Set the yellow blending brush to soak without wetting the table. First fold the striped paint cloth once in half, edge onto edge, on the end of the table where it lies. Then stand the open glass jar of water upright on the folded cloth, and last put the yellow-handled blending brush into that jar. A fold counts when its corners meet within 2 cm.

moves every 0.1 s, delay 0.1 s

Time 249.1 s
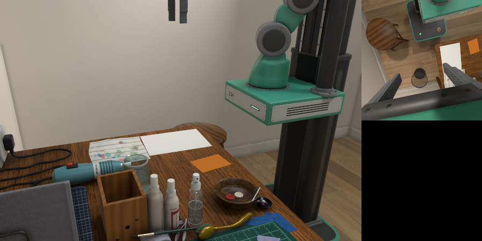C522 R498517539500600500535500406110e590458527

hold
R497500499500499500500
R492501497500497500494
R483503493500493500500
R474506490500489500486
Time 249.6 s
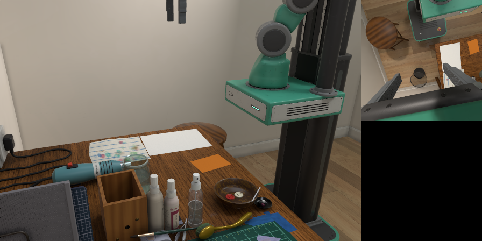C522 R496517538500600500538500407110e588458527

R463509485499485500500
R454512480499482500486
R449515476499480500500
R449519473499479500494
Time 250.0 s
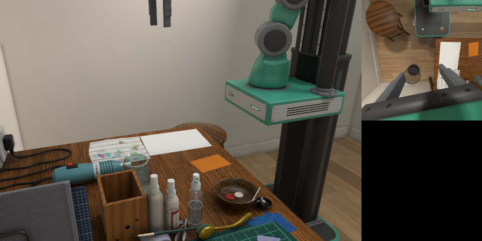C522 R480520531501600499557499418088e574458529

R451522470499479500500
R453525468499480501493
R456528466499480501500
R459530465499480501494
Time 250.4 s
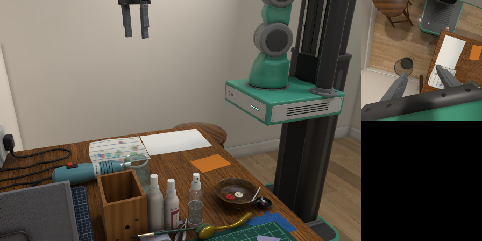C522 R461530519503600499578497437075e553464528

R462533464499481501500
R465535463499481501493
R469536462499481501500
R472538462499482501494
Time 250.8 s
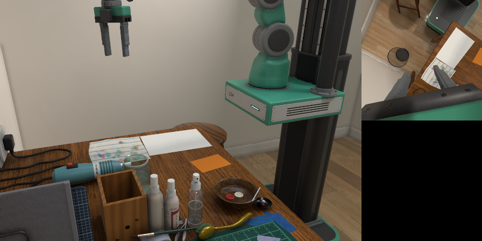C522 R448541506503600499591497458062e536476523

R475540461499483501500
R478542461500483501494
R481543461500482501500
R485545460499482500495
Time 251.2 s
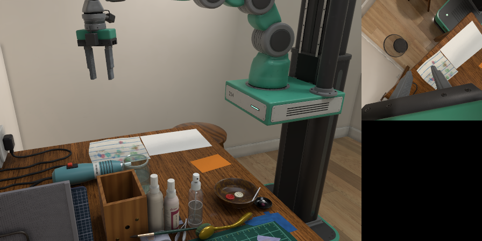C522 R437559489504600500599496484050e524492516

R488546460499483500500
R491547461499483501494
R494547462500483501500
R497546463500484501495
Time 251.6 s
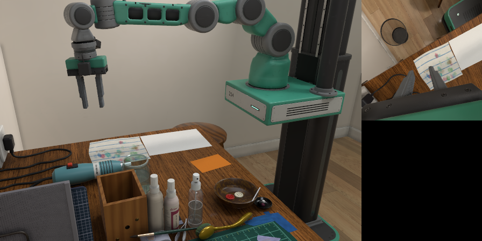C522 R433578473504600500600496509039e517510507

R499543467499486501500e497533480
R500536472499488501500
R500526480500491501500
R499519486500494501500
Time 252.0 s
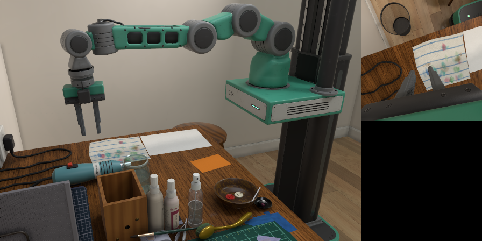C522 R433594461504600501596496527034e514525499

R499509492500496501500
Re499487498
Re499484500
Re499482501
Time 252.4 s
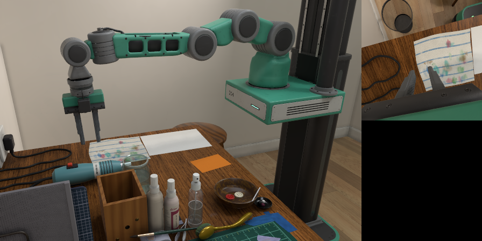C522 R433598458504600502595496532034e514530496

Re499482501
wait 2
R500503499
R500508499
R501515499
R502519499
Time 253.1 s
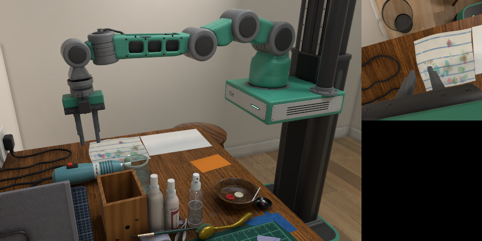C522 R433599458503600502595496532034e514530496

R502519499
R501517499
R501513499
R500509500
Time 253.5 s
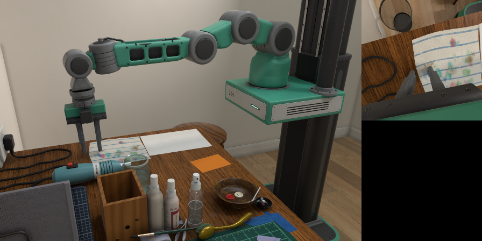C522 R433606457504600502595496532034e515533496

R500504500
R500503500
Re496471500
Re496472500
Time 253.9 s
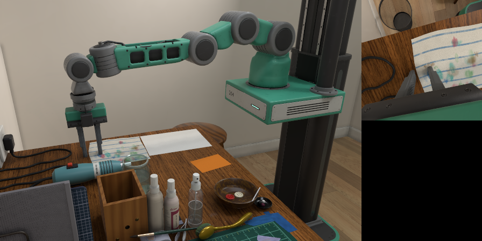C522 R433608457503600501595496532033e515533496

Re496472500
Re495472499
Re495472499
hold
hold
R500503500500500499467
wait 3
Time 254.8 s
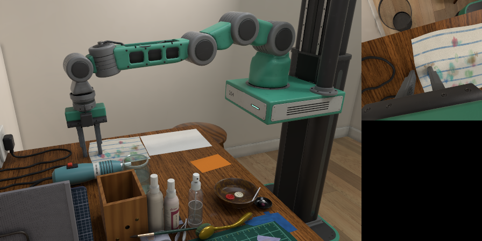C522 R433608457504600501595496532033e514533496

hold
hold
hold
hold
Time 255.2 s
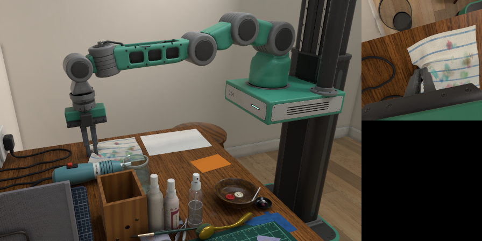C522 R433608457504600501595496532005e514534496

hold
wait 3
R501499501500500501500
R503494502499500502500
R506486502498500505500
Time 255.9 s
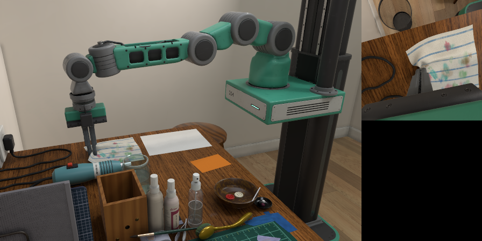C522 R433608457504600501595496532002e515533496

R508478503498500507500
R510477503497500510500
R512481504496500511500
R515485505496500514500
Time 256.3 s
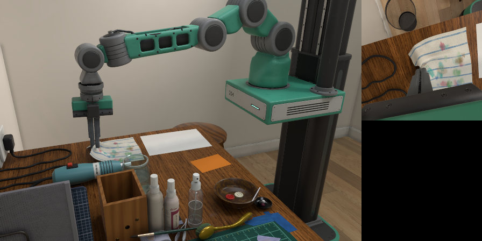C522 R436601458494600498595507532002e524521499

R516487506495500516500
R517491506495500517500
R518494506494500517500
R517496506494500518500
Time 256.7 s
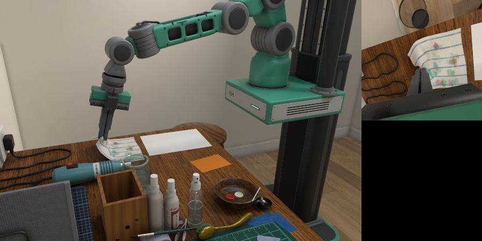C522 R442596460472596490591530530002e542510507

R516498506494500518500
R515500505494500519500
R515503505494500519500
R515505505494500518500
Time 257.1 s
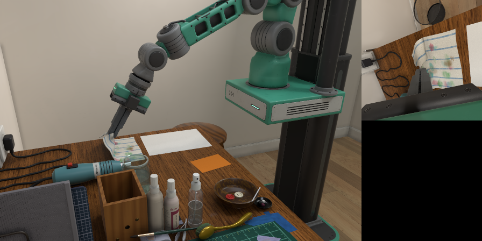C522 R448595462449584483580554527002e556495513

R514506505494501518500
R515508505494500517500
R516511506495500516500
R517513506496500512500
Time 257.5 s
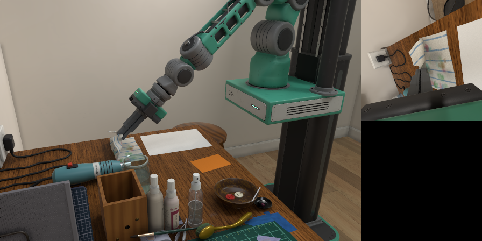C522 R454596464432569477566572522002e563490515

R518516505498500507500
R516515505
R512513504500500500500
R506508502500500499500
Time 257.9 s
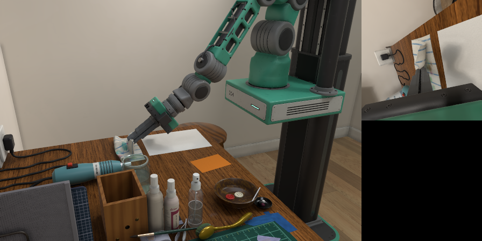C522 R461602467423558474555582518002e563490514

R503504501
hold
R500500500
hold
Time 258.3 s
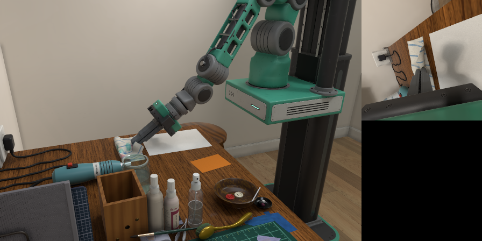C522 R463605467423558474555581519002e563491514

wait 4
R500499500500500500510
R500498500500500500506
R502497501500500499511
R506496502501500498500
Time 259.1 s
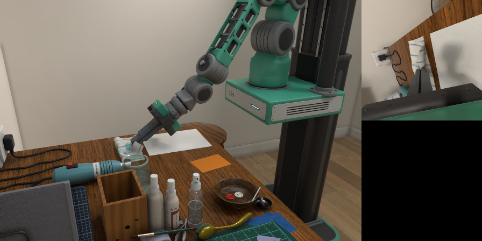C522 R463604467423559474556581519002e563490514

R511493503502500495514
R515490505503500491500
R514484505504500488513
R512479505505500485500
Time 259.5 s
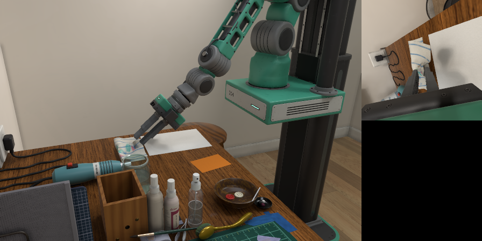C522 R468601469429566476562575521022e566486516

R508476499506500482510
R505475493506500480500
R503475481507500481515
R503477468506500482500
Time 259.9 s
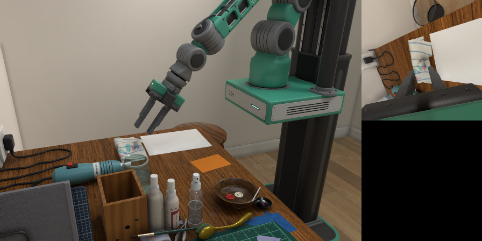C522 R471591468446582482578557526040e570478519

R503479456506500483519
R502481449506500483500
R502484445505500484519
R502488443505500485500
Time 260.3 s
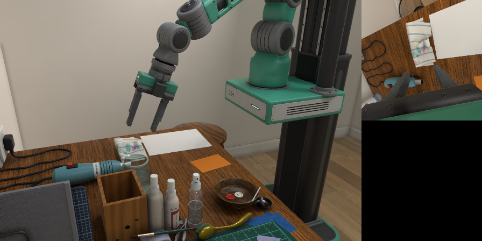C522 R472583450467594489589535530068e562477511

R502492444505500485517
R502496443504500486500
R502499445503500487515
R502500448503500488500
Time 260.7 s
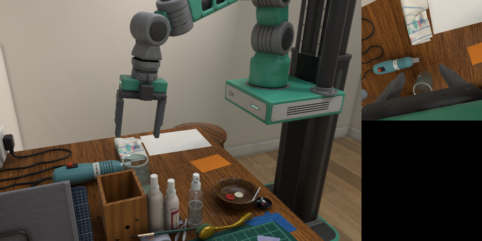C522 R473580427487599496594514531094e548485493

R502500456503500490505
R501501470502500493500
R501501483501500496500
hold
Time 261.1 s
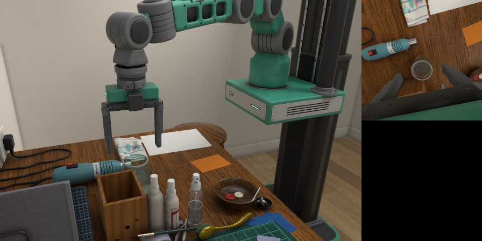C522 R474579411499600501595501531103e538501479

hold
hold
Re498491502
hold
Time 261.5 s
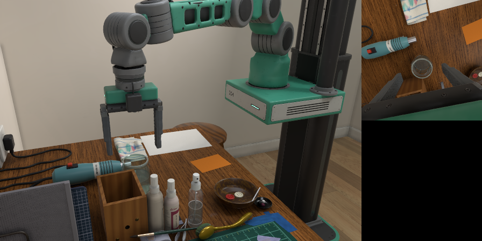C522 R474580410500600500595500531103e537503478

hold
hold
R500500506500504500500
R499500515500510500494
R498501527500518500500
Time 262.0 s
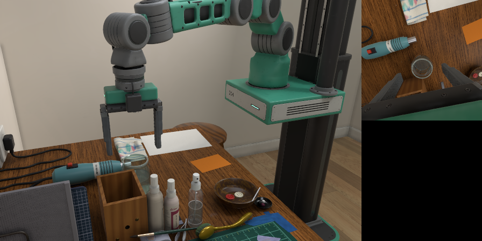C522 R474580411500600500595500530103e537501478

R497501536500525500489
R497502542500529500500
R497501544500530500495
R497502545500531500500
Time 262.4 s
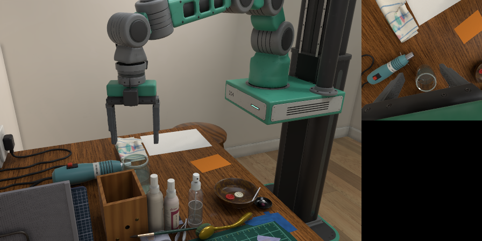C522 R473580424500600500600500498092e539493486

R496503544500531500495
R496506544500531499500
R496510542501530499496
R497517540501530499500
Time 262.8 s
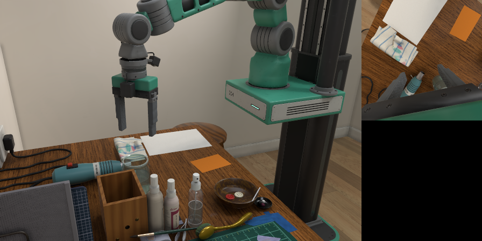C522 R471582442500600499590500456083e542485496

R497523537501530500495
R496525538500531500500
R495525536500530500496
R497526533500527500500
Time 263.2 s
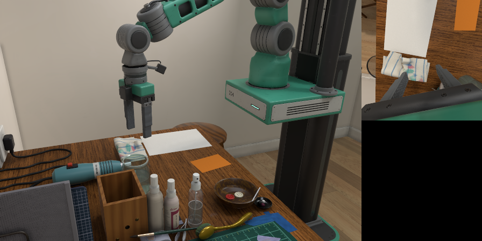C522 R470590457500600500563500422074e542484503

R497527527501522500500
R498527517501514500500
R499526509500507500500
R500522503
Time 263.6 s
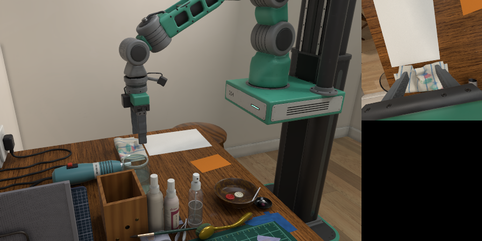C522 R468601469501600500536500407070e540486506

R501516501
R500509499
R500504499500500501505
R499501500
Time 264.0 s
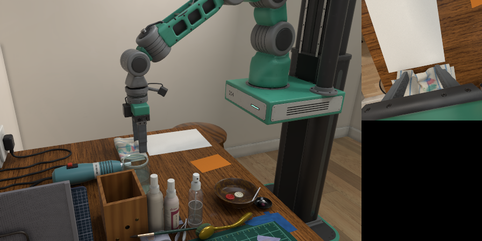C522 R469608469500600500534500406070e538489505

R499502501500499500512
R499502501500498500500
R499501501500497500510
R499501501
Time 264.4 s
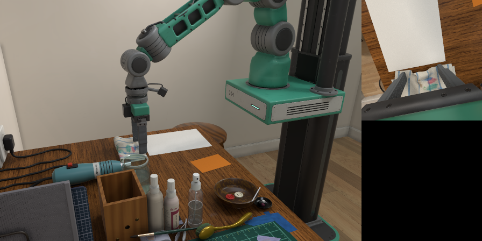C522 R468608469500600500535500406082e538489505

R498502501500498500508
R498501502500498500500
R498501502500497499506
hold
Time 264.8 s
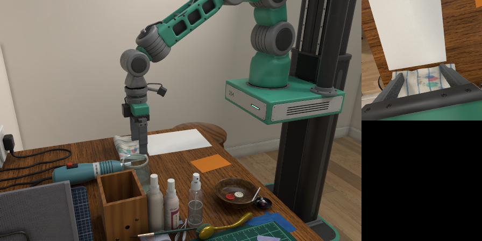C522 R468608470499600500538500407095e538489505

R498502501500498500500
hold
R499501501500499500500
hold
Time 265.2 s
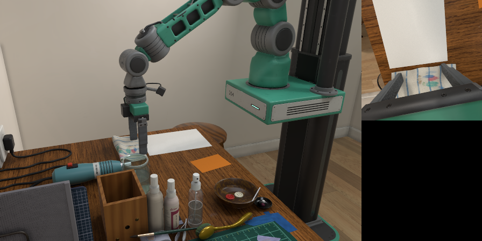C522 R467608470500600500540500408101e537490505

R500501501500499500503
R500499501
R500496501
R500489500
R500481500500500500497
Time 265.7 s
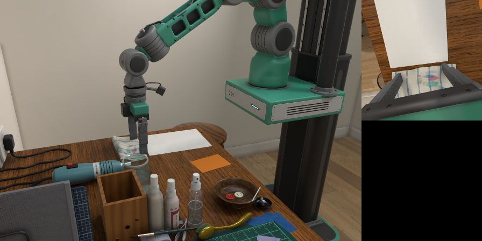C522 R467607470500600500541500409104e537489506

R500474500
R500471500
R500475500
R499482500
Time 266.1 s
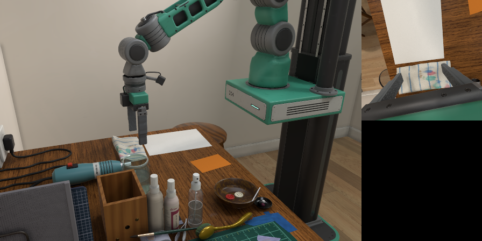C522 R467598470499600500541500409101e540485507

R500492500
R500497500
hold
R500500500500500500503
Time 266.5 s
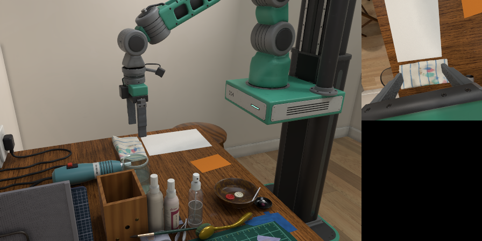C522 R467593470500600500541500409101e541483508

hold
hold
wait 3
R501497495500496500500
R501494489500491500500
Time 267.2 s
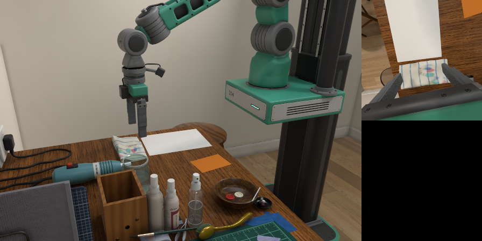C522 R467593470500600500541500409104e541483508

R502488478500484500500
R504484469500477500500
R505480462500471500500
R506480459501468500500
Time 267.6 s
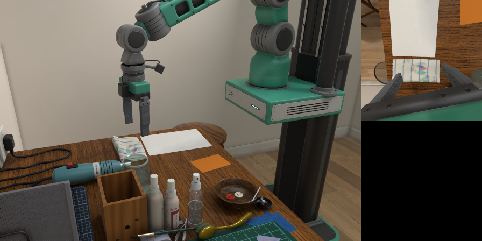C522 R468589462500600500559500419104e542483505

R505481457500467500500
R505484455500466500500
R505490453500467499500
R506495450500467500500
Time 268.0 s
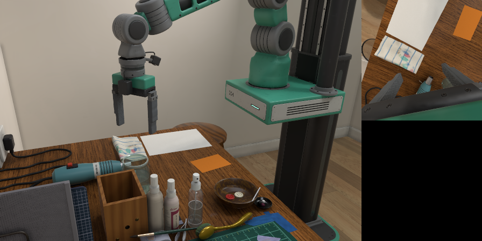C522 R470581445500600500589500454104e541484497

R506499448500467500500
R506498449499468500500
R506499452499470500500
R505499457499472500500
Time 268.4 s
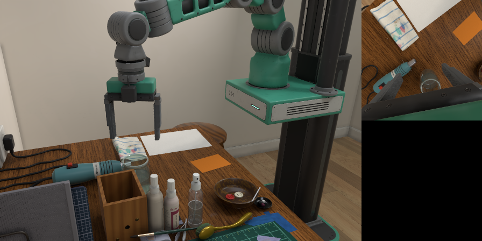C522 R472580427500600501600500494104e539492486

R504500467499479500500
R502500478499486500500
R501500490
hold
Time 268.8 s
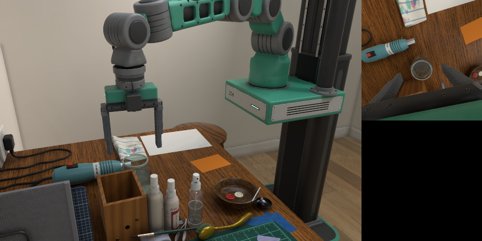C522 R474580411500600500595500530104e537500478

hold
R499500500500500500500
hold
R500500500
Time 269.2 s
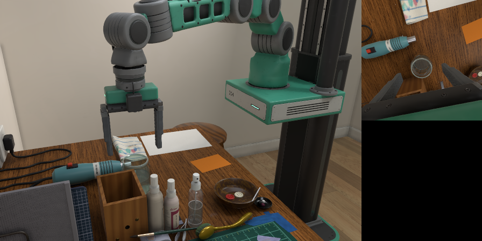C522 R474580410500600500595500531104e537501478

hold
R500501500
R500505500
R500512500
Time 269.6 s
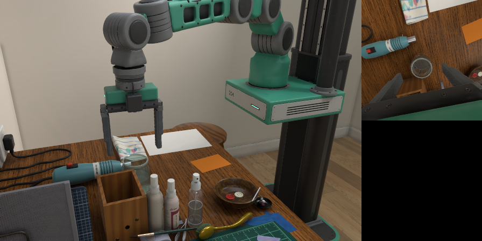C522 R474580410500600500595500532104e536501478

R500521500
R500529500
R500533500
R500532500
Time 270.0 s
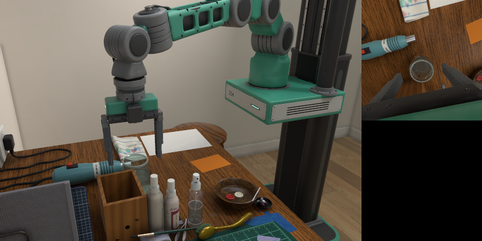C522 R474587410500600500595500532104e536504477

R500528500
R500522500
R500514500
R499507500
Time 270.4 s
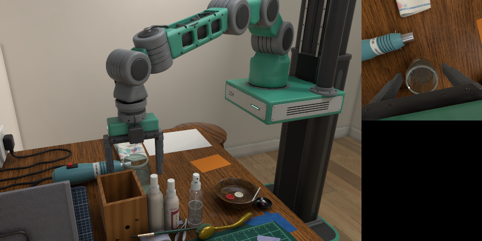C522 R474599410501600500595499532104e535508476

hold
R500500500
R501500500500500500460
R501500500500500500460
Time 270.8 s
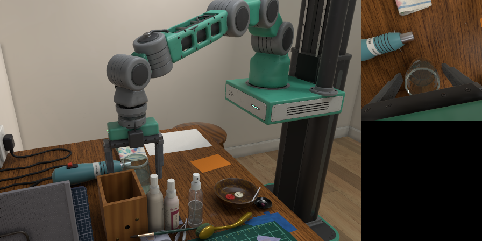C522 R474601410500600500595500531104e535509476

R500500500500500500460
Re502503501
R500500500500500500460
R500500500500500500460
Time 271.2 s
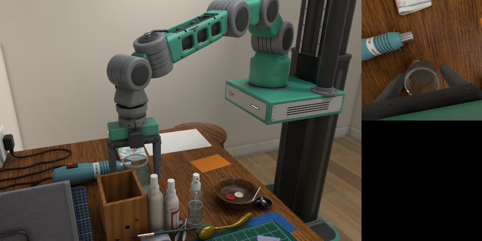C522 R474601410500600500595500532087e535510476

R500499500500500500460
R500499500500500500460
R500500500500500500490
R500500500500500500490
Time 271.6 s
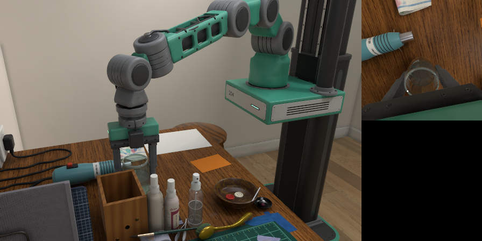C522 R474601410500600500595500532070e535510476

R500500500500500500490
hold
hold
hold
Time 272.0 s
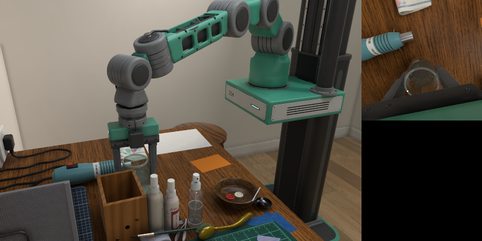C522 R474601410500600500595500532070e535510476

hold
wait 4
R500497500
R500493500
R500486500
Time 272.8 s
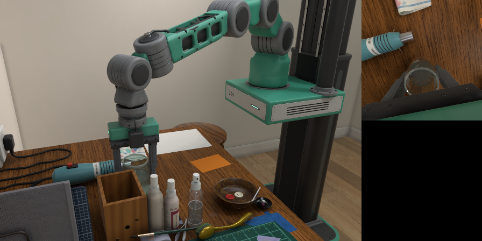C522 R474601410500600500595500532070e535510476

R499479501
R499473503
R498471506
R497472512
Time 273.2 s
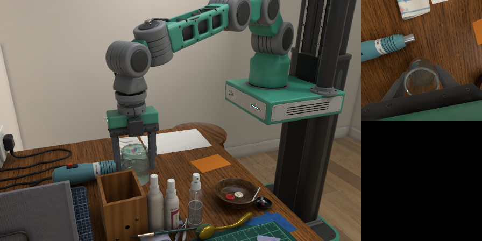C522 R474592410500600500595500531070e536506477

R495476520
R493481528
R491487535
R489493540
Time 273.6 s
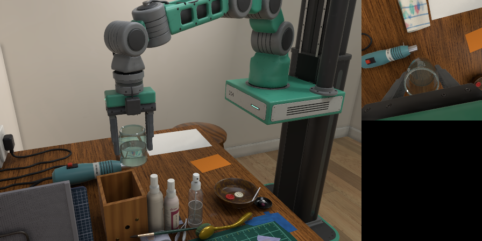C522 R472584417500600500595500531070e537497482

R489497544
R488499545
R488500546
R488501544
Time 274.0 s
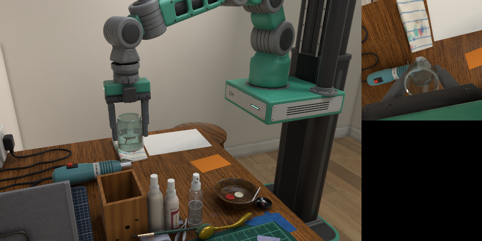C522 R467583437500600499595500532070e537490491

R489503543
R490506539
R491510536
R492513531
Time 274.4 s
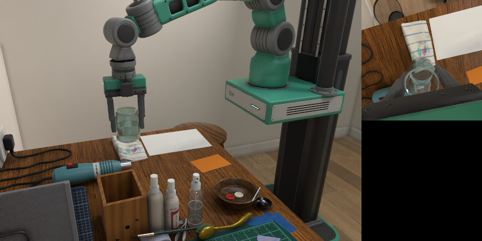C522 R463585452500600500595500532070e537486499

R494515527
R494514521
R496512516
R497508511
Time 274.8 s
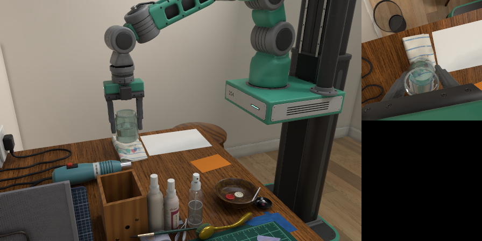C522 R460591464500600500595500532070e535486503

R499504507
R499501504
hold
hold
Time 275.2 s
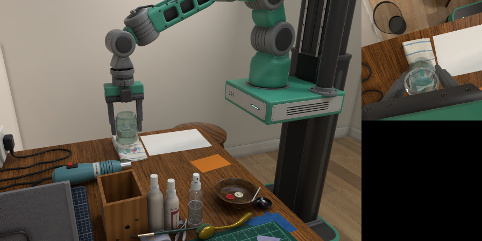C522 R459593466500600500595500532070e535486504

hold
R500503500
R500507500
R500511500
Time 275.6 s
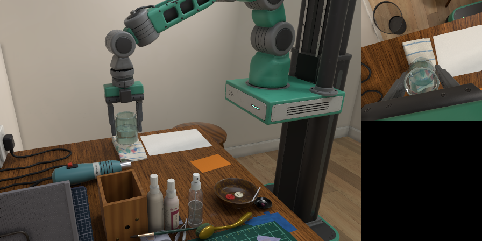C522 R459594466500600500595500532070e535487504

R500512500
R500511500
R500508500
R500504500
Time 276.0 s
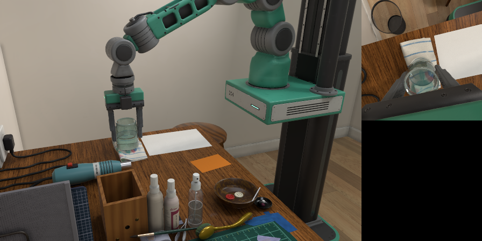C522 R459599466500600500595500532070e533489503

R500503500500500500526
Re503506502
hold
hold
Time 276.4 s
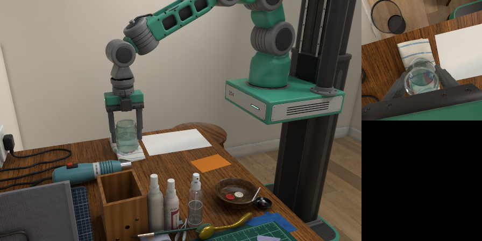C522 R459600466500600500595500532070e533490503

hold
hold
hold
hold
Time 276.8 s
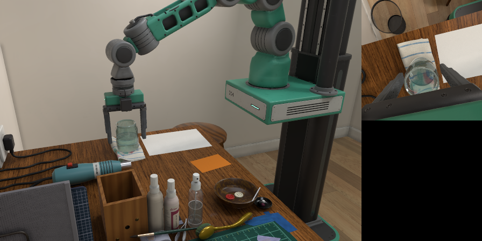C522 R459600466500600500595500532096e533490503

hold
hold
R500495500
R500489500
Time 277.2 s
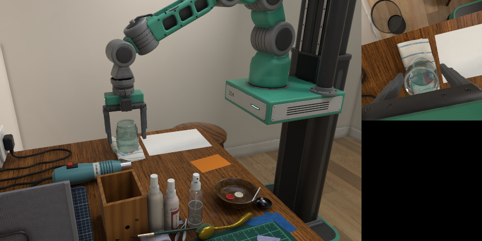C522 R459600466500600500595500532096e533490503

R500480500
R501473500
R503465497500501500500e511487503
R507462492500503501491e514486502
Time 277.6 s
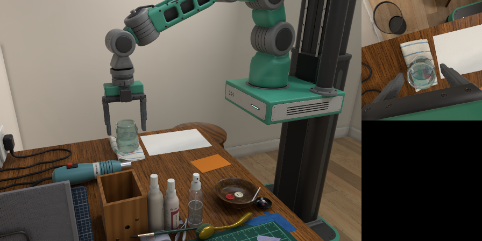C522 R459591466500600500595500531096e535487504

R516467483500507501500e517485500
R524474474499510502479e520484497
R533484464499514503500e523486494
R539489457498517503467e525489492
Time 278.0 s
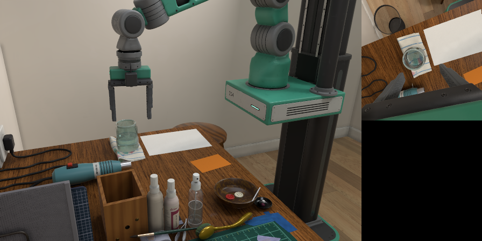C522 R466579458497600499598503521087e542481505

R544494453498518503500e524492491
R544496451497518503464e523494490
R545498451496518503500
R544499451495518502470
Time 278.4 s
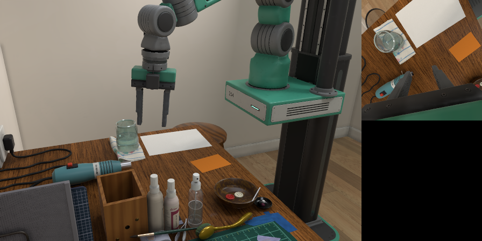C522 R484576439491600497600509495051e553477501

R544502452495518502500
R544504450494519502500
R544507451494518502500
R543507451493518501500
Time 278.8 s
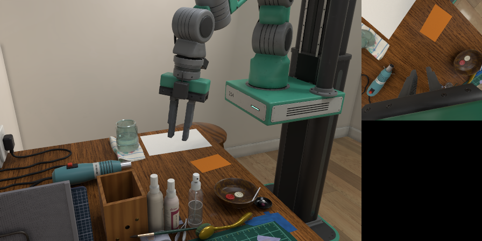C522 R502578419486599494594511469025e560476495

R543510451492518501500
R543511452492517500500
R543513453492517500500
R541514454492516499500
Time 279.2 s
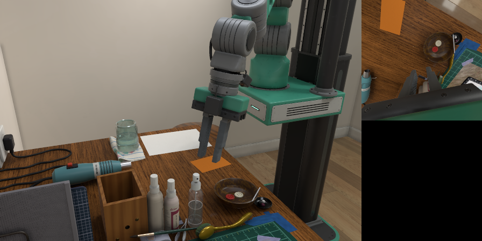C522 R520582400483598488583508446025e566480488

R537514459492514499500
R531512465493512499500
R522508475495509500500
R513505484496505500500
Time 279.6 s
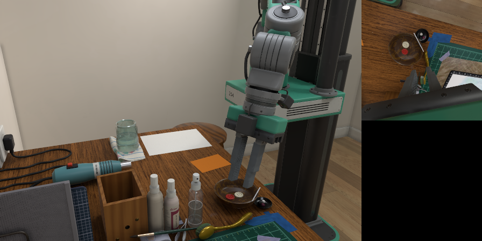C522 R534587384480597483571502430025e571485479

R506502492
R502501498499501499500
hold
R499500500500500500500
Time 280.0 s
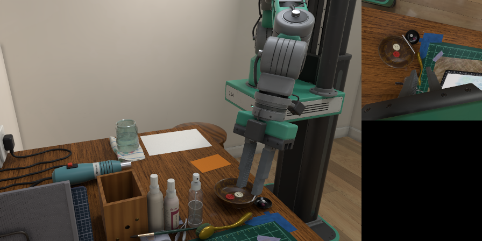C522 R536588381480596481568500427025e572487477

Re501504503
hold
hold
hold
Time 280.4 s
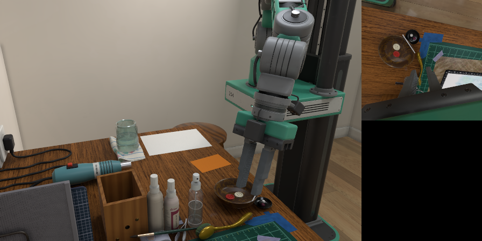C522 R536588381480596481569500427025e572488477

R499504499
R498509498
R496517496500499500500
R494523495
R493528495
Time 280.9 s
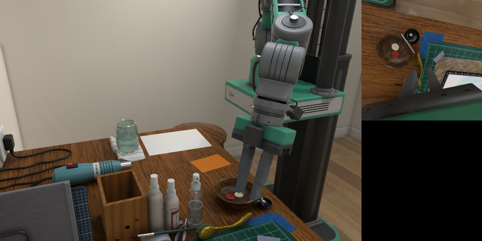C522 R536591380480596481569500428025e572490475

R494527494
R495523495
R495519496
R496515497
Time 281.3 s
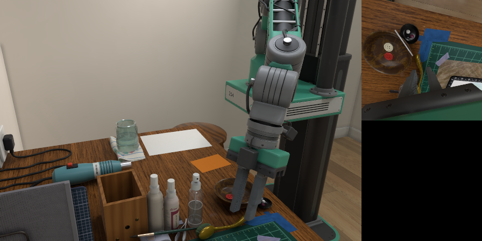C522 R533602378480596481569500428025e570496471

R498511498
R499506498
hold
hold
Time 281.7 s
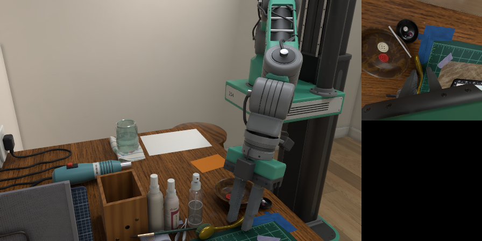C522 R532607377480596481569500428025e569499469

hold
R500500501500500500475
hold
R500500500
hold
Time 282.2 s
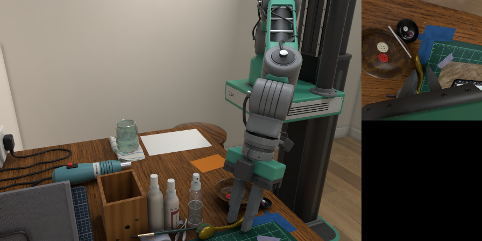C522 R532607377480596481569500428025e569500469

hold
hold
hold
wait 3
R501496500
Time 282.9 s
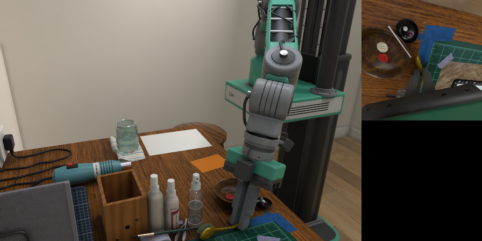C522 R532607377480596481569500428009e569500469

R502491500
R504483500
R507475500
R511464500
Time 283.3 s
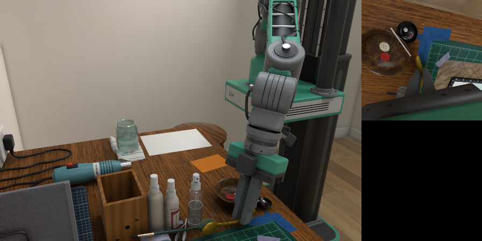C522 R533602377480596481569500428009e569498470

R514458503
R516453505
R516451507500501499500
R509453512498506498500
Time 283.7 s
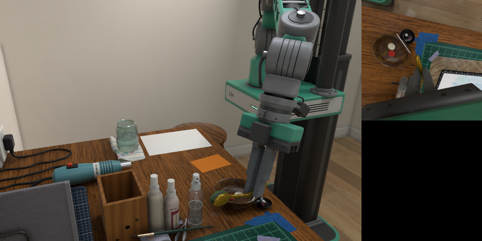C522 R539585378480596480569500428009e573489475

R498458518495511497500
R484466526491518496500
R472472532489524495500
R463478537487528494500
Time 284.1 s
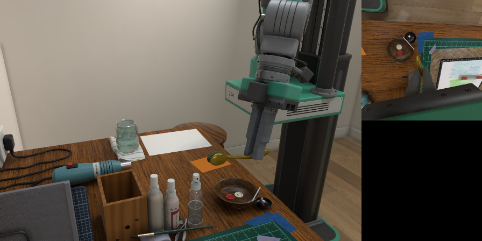C522 R537569386480595475555489417009e574478486

R459481539486529493500
R458484539484530492500
R458485538484530491500
R459487538484529490500
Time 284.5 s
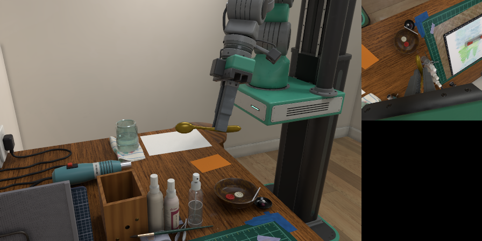C522 R520562402477590464515466407009e573471504

R459488537483529490500
R460490537483529490500
R460491536482529490500
R460494535482528489500
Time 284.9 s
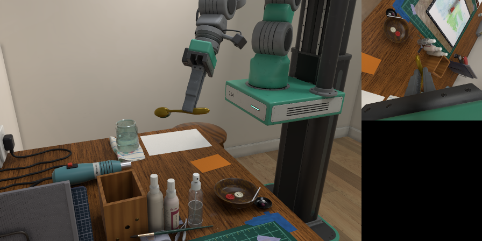C522 R504557417473584453472446420009e575468517

R461496535481527489500
R461497534480526489500
R462498534480526489500
R462499534479526488500
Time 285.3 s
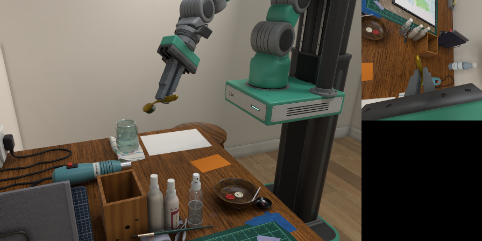C522 R488555431465574443438436455009e577468523

R462500534479526488500
R462502534478525489500
R463504533477524489500
R463504533476524489500
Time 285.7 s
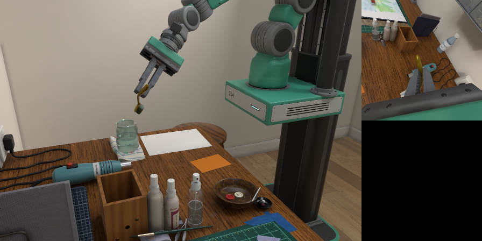C522 R472556444455563436419442499009e575469525

R463503533477524490500
R467504530480521491500
R473504525483518492500
R480503518487513494500
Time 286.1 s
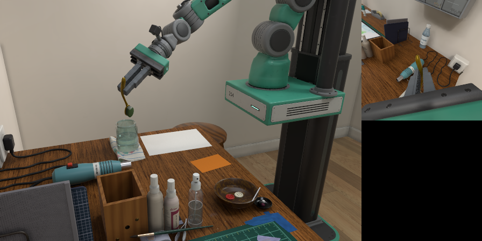C522 R458557457443550435418460541009e568471525

R488501512492508497500
R494501506496504499500
R498500502
hold
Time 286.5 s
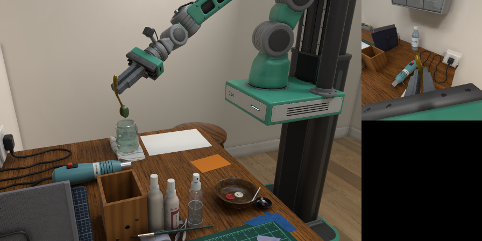C522 R454558461439546436421469553009e565472526

hold
hold
R500503501
R499508501
R499517502
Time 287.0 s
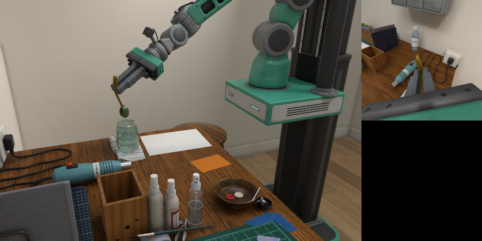C522 R454558461439546436421469553009e565472526

R500524503
R502529504
R502531503
R502531503
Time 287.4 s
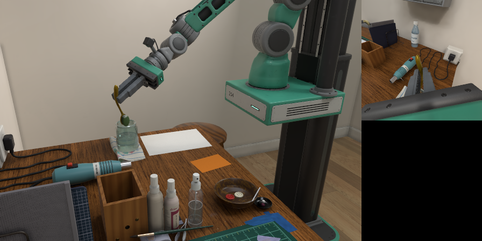C522 R454567462439546436421469553009e560475525

R502529503
R503525503
R502520502
R502515501
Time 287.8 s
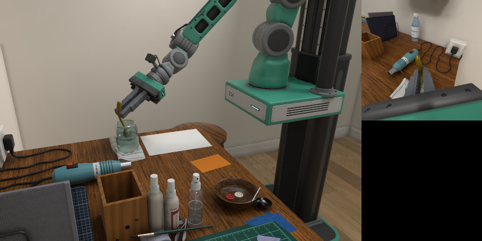C522 R455579464439546436421469553009e553480525

R500509501
R500506501
R500503500500500500531
hold
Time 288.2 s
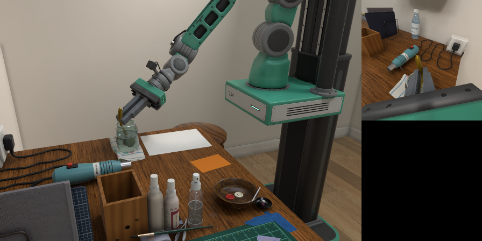C522 R455583464439546436421469553009e551483525

hold
hold
hold
hold
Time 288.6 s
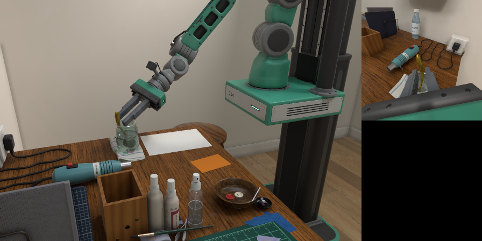C522 R455584464439546436421469553024e551483525

hold
hold
hold
hold
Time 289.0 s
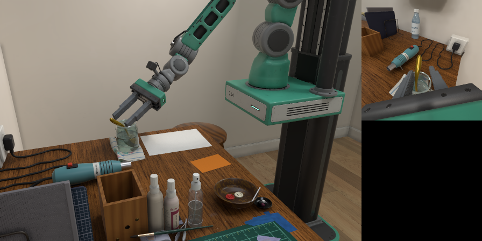C522 R455584464439546436421469553040e551483525

R503498503
R506496506
R511491511
R515487516
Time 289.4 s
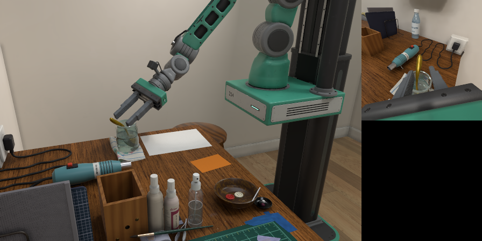C522 R456583465439546436421469553040e552482526

R518481519
R518476520
R518472519
R517470518e534485503
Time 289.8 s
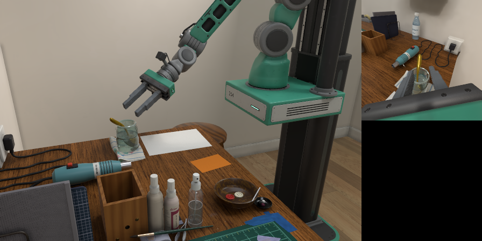C522 R463576472438546436421469553040e561477528

R513477514e529491502
R508484509e519494500
R504492504
hold
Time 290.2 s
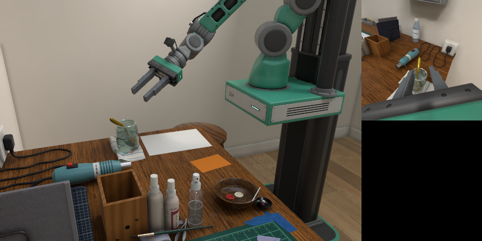C522 R468567478438546436421469553040e572472529

hold
hold
hold
hold
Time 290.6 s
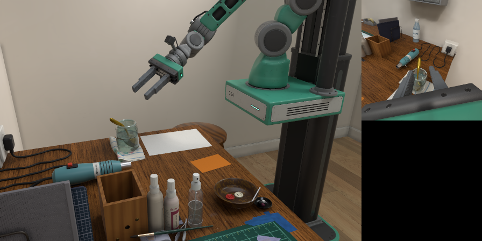C522 R469566478439546436421469553040e573472529

hold
hold
hold
hold
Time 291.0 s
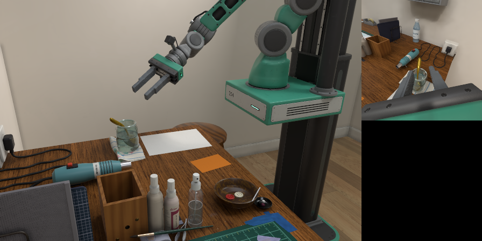C522 R469566478439546436421469553040e573472529

hold
hold
hold
hold
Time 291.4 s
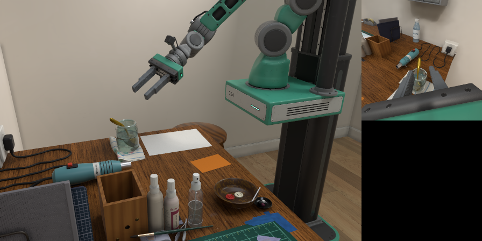C522 R469566478439546436421469553040e573472529

done
